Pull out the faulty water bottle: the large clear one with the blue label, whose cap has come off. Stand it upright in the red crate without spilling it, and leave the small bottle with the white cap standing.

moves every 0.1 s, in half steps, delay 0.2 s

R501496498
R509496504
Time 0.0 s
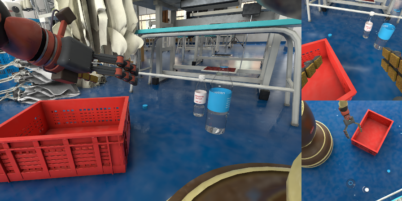C522 R475527357544548576589486457132e447388302

R522496510499502502500
R546496518497502505500
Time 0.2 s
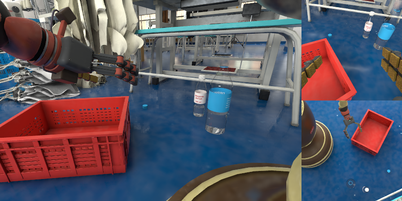C522 R475527357544548576589486457132e447388302

R565494525496504507500
R582494532496504507500
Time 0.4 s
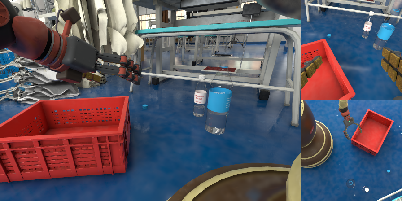C522 R478527358544549575589486457132e448388304

R592496538495504508500
R603496540495504508500
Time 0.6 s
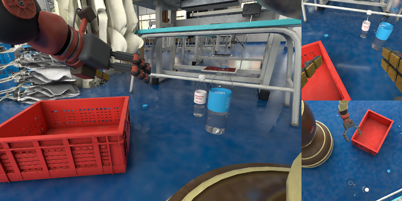C522 R485526361544551574589488456132e451386309

R604494542495506508500
R603492540495506508500
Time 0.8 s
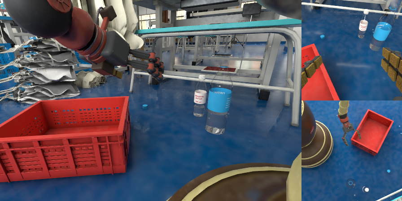C522 R495526365543554572589490455132e456385318

R603492540495506508500
R603494540495506508500
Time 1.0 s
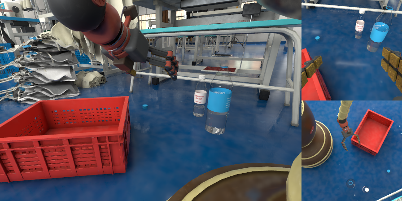C522 R505526369543557570588491453132e464383327

R603494540495506508500
R601494542495506508500
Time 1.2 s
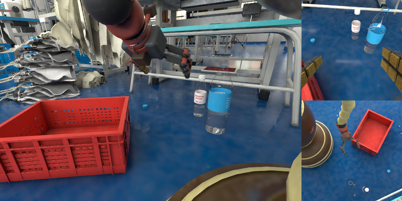C522 R515526374542560568587493452132e473381336

R604494542495506508500
R605494540495506508500
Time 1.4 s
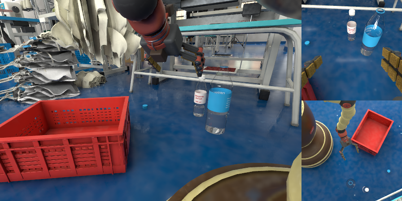C522 R525526378542563566587495450132e485379345

R603492540495506508500
R601494542495504508500
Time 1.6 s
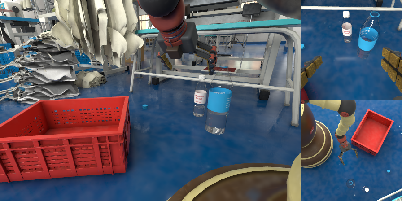C522 R536526382541566563586496449132e497377352

R603494540493504507500
R596494539496506507500
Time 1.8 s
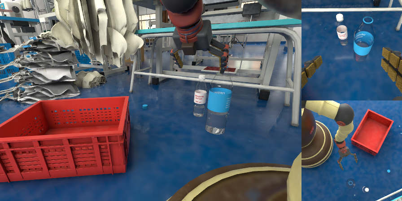C522 R546525386540568561585498447132e511375358

R584494533496506507500
R566496524497504505500
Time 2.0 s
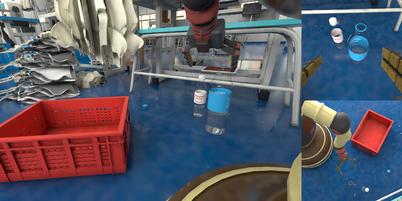C522 R556525391539571559584498446132e524372361

R547492519498502503500
R525494509
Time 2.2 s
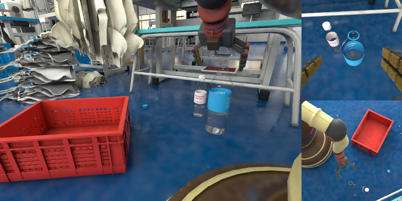C522 R564525394538572557583500444132e535371363

R511494505
hold
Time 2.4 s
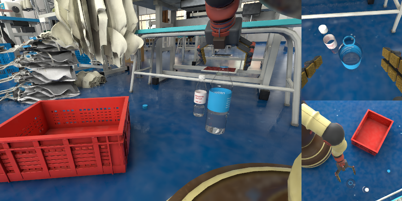C522 R569525396538573556583500444132e541369363

hold
hold
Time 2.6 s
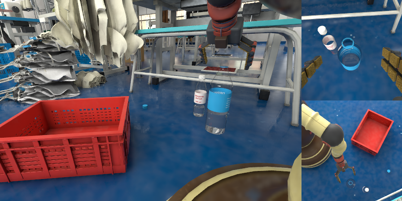C522 R569525396538573556583500444132e543369363

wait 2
R498494499
Re499498509
hold
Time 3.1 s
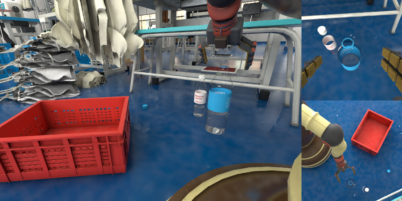C522 R569525396538573556583500444132e543369363

R499498497
hold
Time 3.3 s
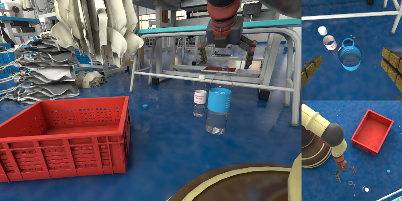C522 R569524396538573556583500444132e543369364

R500500500
R501512506
R504530512
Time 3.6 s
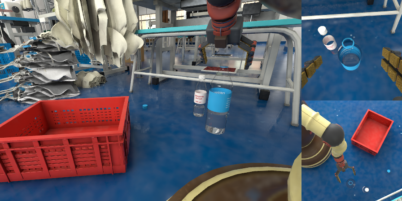C522 R569524396538573556583500444132e542369364

R507552522
R511568531
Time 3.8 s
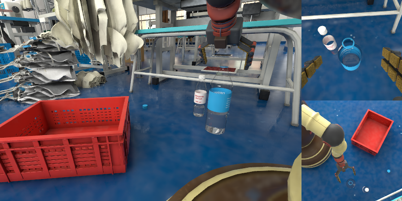C522 R569525397538573556583500444132e543370364

R518580538
R522586540
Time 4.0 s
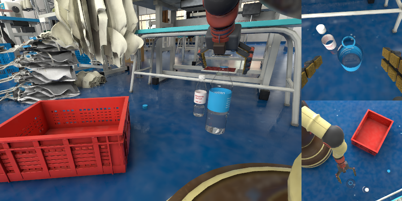C522 R570531399538573556583500444132e543375364

R524578537499500502500
R520564532
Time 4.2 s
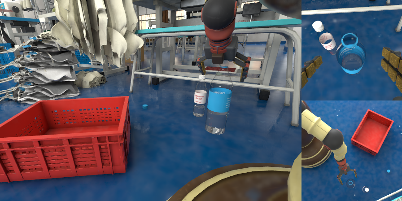C522 R571539403538573556583500444132e545383363

R515544524
R510528514
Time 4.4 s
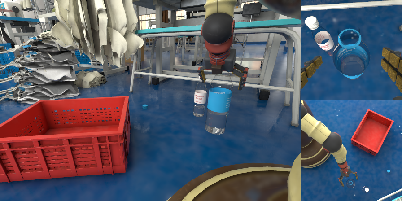C522 R574548407538574556583500444132e547392361

R506510506
hold
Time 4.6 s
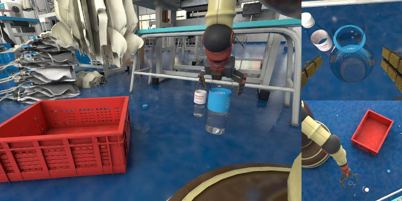C522 R575554409538574556583500444132e548398359

hold
hold
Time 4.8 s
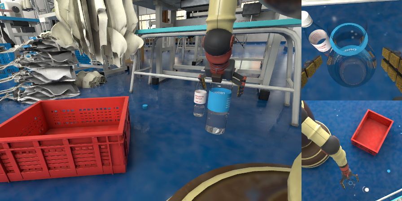C522 R576556410538574556583500444132e549400359

R500496500500500500460
R500496500500500500460
R500496500500500500460
hold
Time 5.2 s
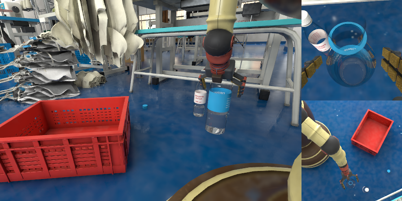C522 R576556410538574556583500444132e549400359

R498496499501500498460
R498496499501500498460
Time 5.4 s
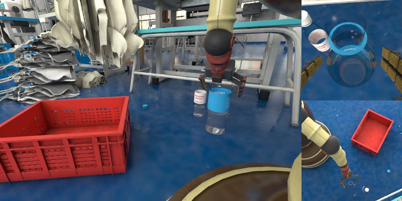C522 R576556410538574556583500444129e549400359

R498496499500500500460
R500496500500500500465
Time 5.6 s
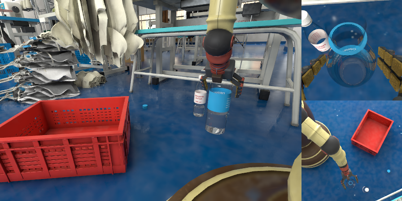C522 R576556410538574556583500444114e549400359

hold
hold
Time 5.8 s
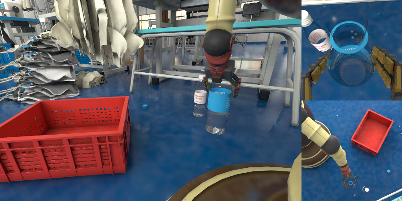C522 R576556410538574556583500444096e549400359

hold
hold
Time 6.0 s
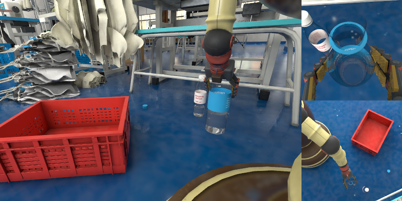C522 R576556410538574556583500444088e549400359

R500494500
R500480500
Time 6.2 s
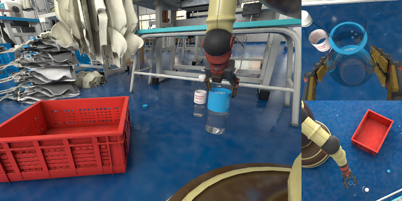C522 R576555410538574556583500444088e549400359

R500460500
R499430502
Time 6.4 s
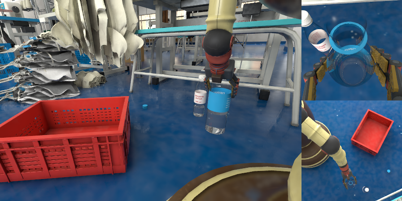C522 R576556410538574556583500444088e549400359

R497406501
R488390500
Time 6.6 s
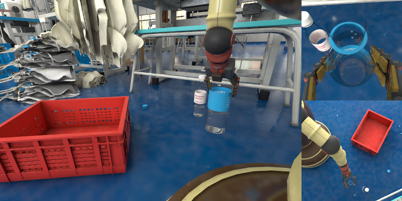C522 R576553410538574556583500444088e549397360

R481382500
R468382498e471394519
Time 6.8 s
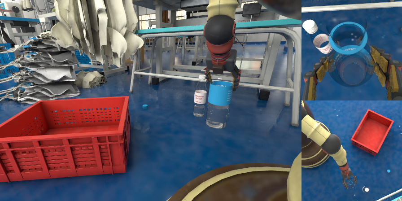C522 R576545410538574556583500444088e549389362

R457384493
R439394491503496499500
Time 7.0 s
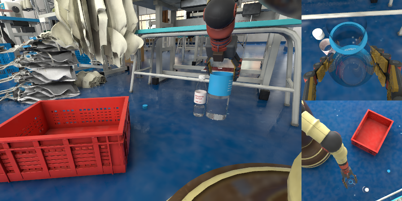C522 R574534410538574556583500444088e547377363

R427404491503490499500
R412420485502486501500
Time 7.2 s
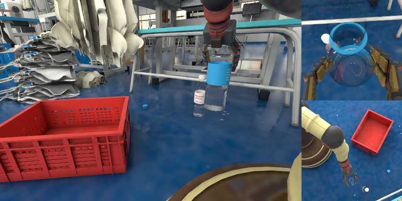C522 R570523409538574555583500444088e543366365

R400432485500486500500
R391450484501484498500
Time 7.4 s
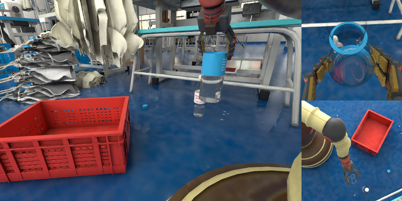C522 R563513408536574557585500447088e538357365

R385464482501482498500
R383476481502480501500
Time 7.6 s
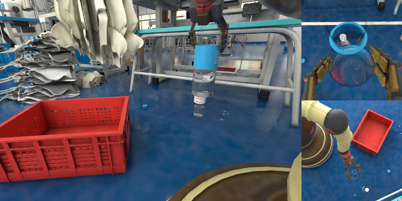C522 R553507406533574559587500451088e530350363

R382484480501478503500
R383492479500478500500
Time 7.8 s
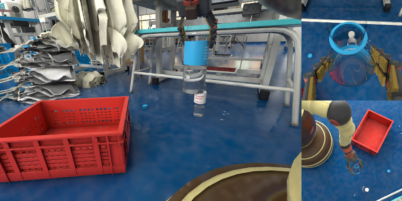C522 R542504404530573561590499456088e521348361

R383498479500476500500
R382496483500476500500
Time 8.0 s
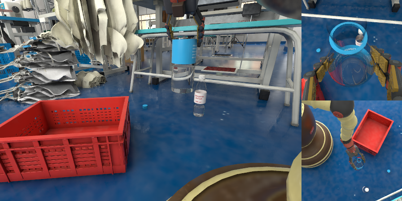C522 R530502402525573563593501463088e512346358

R383496481499476502500
R382496480500476500500
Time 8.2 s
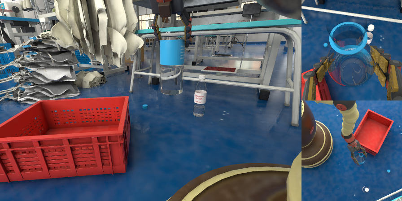C522 R518503400521573565595500470088e503347355

R382498480501476503500
R383498479499476502500
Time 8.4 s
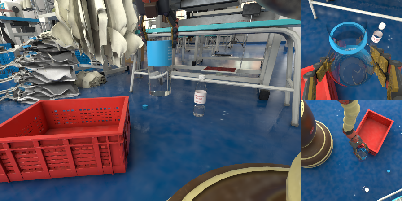C522 R506503398515574566598499478088e496347351

R385496478499478502500
R384496480500478500500
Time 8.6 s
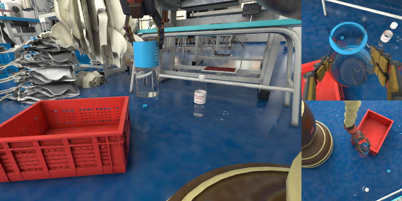C522 R494503396509573568599500486088e488348347

R384498480500478500500
R384498480499480502500
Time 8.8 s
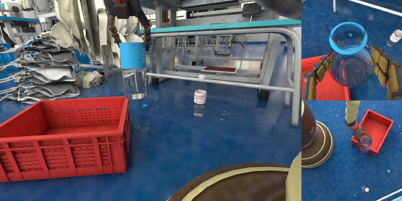C522 R482504394504574568600500494088e481348343

R384496480501482503500
R384494480499482502500
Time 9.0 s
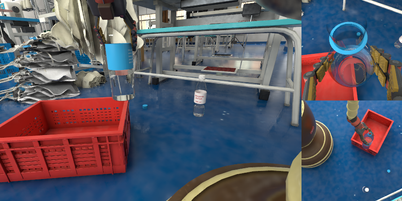C522 R470505392500574568600499501088e475349339

R389494480500484500500
R399494482499486502500
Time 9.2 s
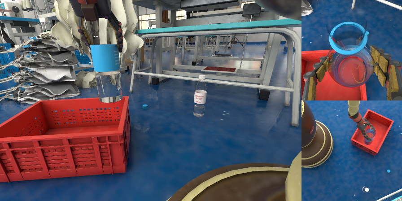C522 R458505390495574568600500508088e470349334

R418496483501490503500
R441494488501492503500
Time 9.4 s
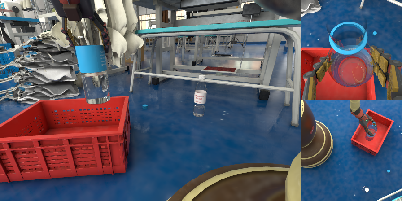C522 R446505388491574567599500513088e465350330

R462492492
R483494494
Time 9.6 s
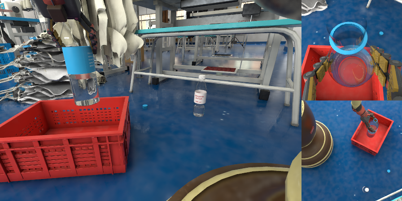C522 R438506386489574567599500517088e461351326

hold
hold
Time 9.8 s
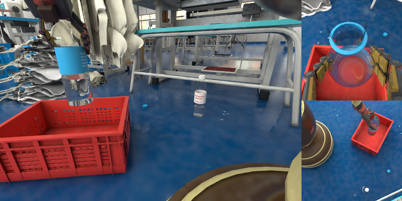C522 R433506385487573567598500519088e459352324

hold
hold
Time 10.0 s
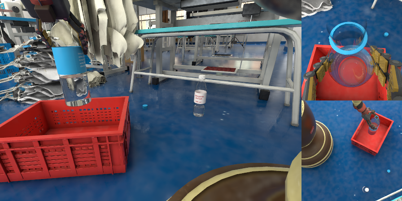C522 R432506385487573567598501519088e459352324

R503492499
R504492501
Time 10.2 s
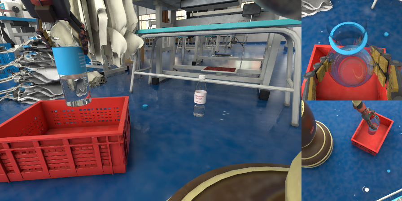C522 R432506385487573567598501519088e459352324

hold
R504492498
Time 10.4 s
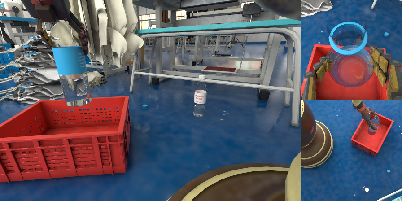C522 R432506385487573567598501519088e459352324

hold
hold
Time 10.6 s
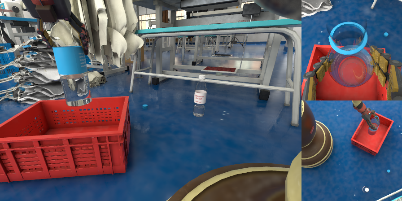C522 R432506386487574567598501519088e459352324

R501508498
R501526498
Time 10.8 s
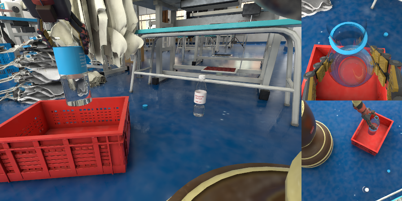C522 R433506385487574567598501519088e459352324

R502552497
R501570498
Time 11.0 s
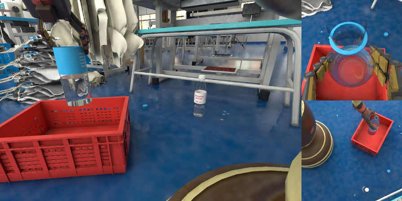C522 R432506386487573567598501519088e459352324

R501590498498500499500
R501600498
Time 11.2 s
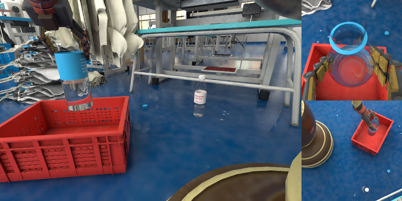C522 R432512386487573567598501519088e459358324

R502604497
R503600495
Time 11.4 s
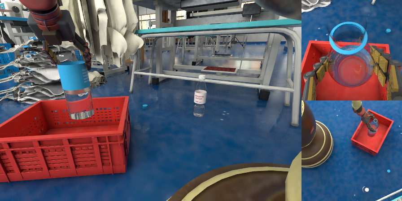C522 R433522386487573567598500518088e459368324

R502588497
R499570497
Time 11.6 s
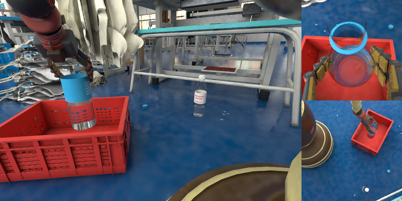C522 R432533386487573567598500518088e460379324

R501546498
R502528497
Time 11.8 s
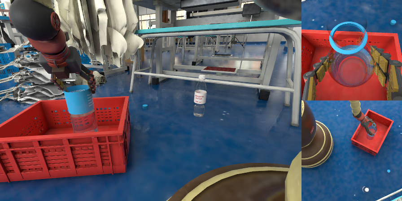C522 R433544385488573567598500518088e461390323

R500512500
R501508498
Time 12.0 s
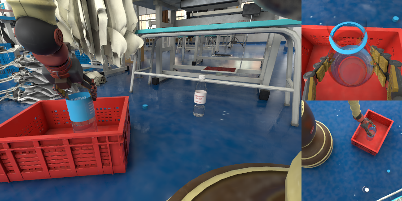C522 R433550385488574567598500518088e462397321

hold
Re498512503
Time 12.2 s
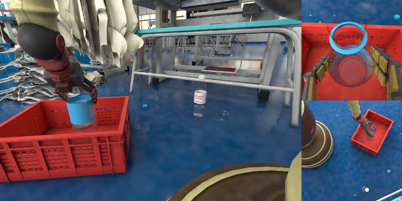C522 R433552385487574566598500518088e463400321

R501498498
hold
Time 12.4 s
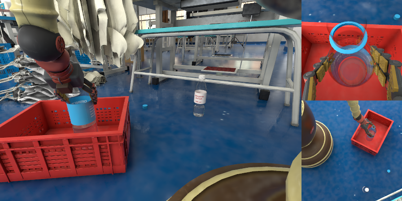C522 R433553385488574567598500518088e463400321

hold
R502500501500500500540
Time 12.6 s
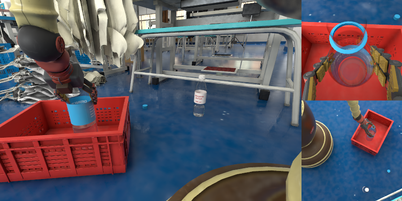C522 R433553385488574567598500518088e463400321

R502500501500500500540
R502498501499500502540
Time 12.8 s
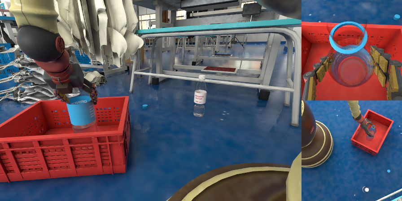C522 R433553385488573567598500519088e463400321

R503498499499500502540
R502496501500500500540
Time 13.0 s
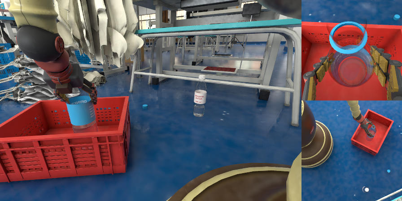C522 R432553385488574567598500519088e463400321

R501496498500498500537
hold
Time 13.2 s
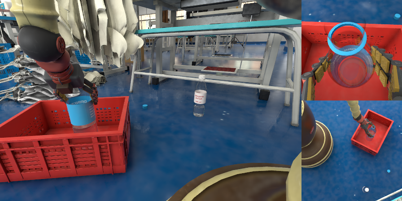C522 R433553386487574566598500518095e463400321

hold
R500494500
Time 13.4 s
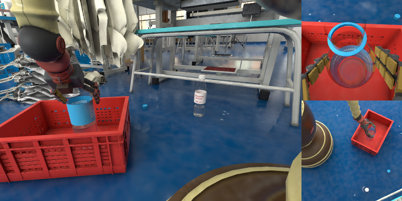C522 R433553386487574566598500519111e463400321

R501492498
R502484489
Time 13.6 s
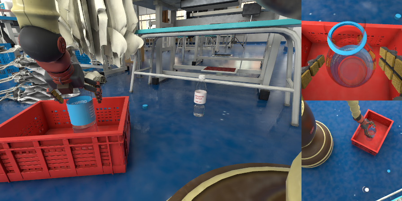C522 R433553385487574566598500519128e463400321

R505472477
R508456462
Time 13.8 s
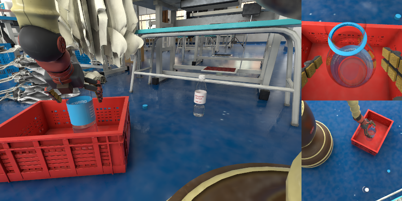C522 R433553385487574566598500519132e463400321

R511440450
R513426437
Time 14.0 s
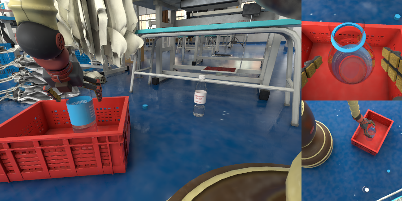C522 R433551383487574566598500519132e462397321

R514418428
R514416423
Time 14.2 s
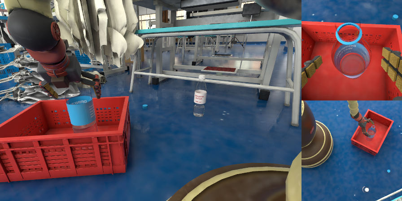C522 R434545379487574566598500520132e459391320

R516416424e458422466
R513424432
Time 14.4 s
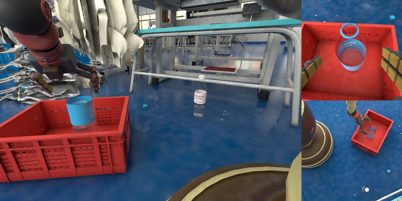C522 R435537371486574566598501520132e456381317

R511436443
R508452458
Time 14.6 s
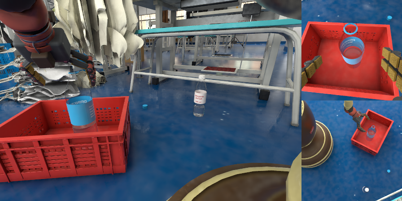C522 R437528364486574566598501520132e452372314

R508468469
R504482486
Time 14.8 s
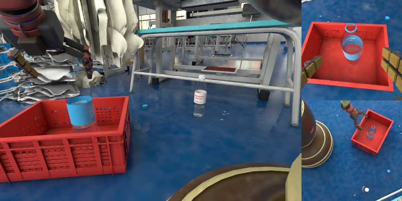C522 R438522358486574566598501520132e449366310

hold
hold
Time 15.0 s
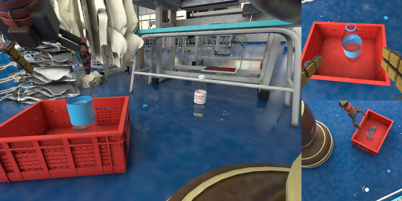C522 R439519354487574566598500519132e448362308

hold
hold
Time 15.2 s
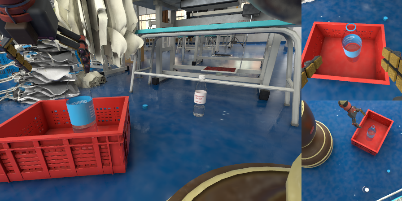C522 R439518354487574566598500519132e448362308

hold
hold
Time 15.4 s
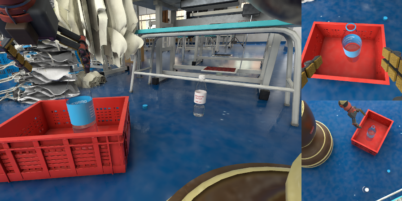C522 R439518354487574566598500519132e448362308

hold
hold
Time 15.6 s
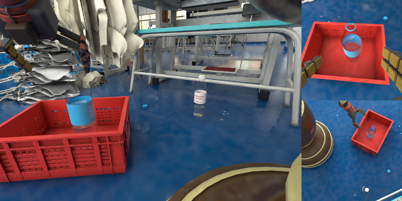C522 R439518354487574566598500519132e448362308

hold
hold
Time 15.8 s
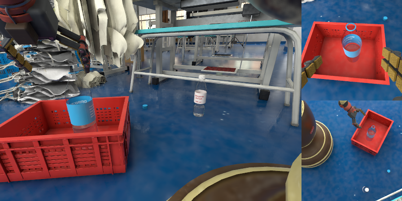C522 R439518354487574566598500519132e448362308

done
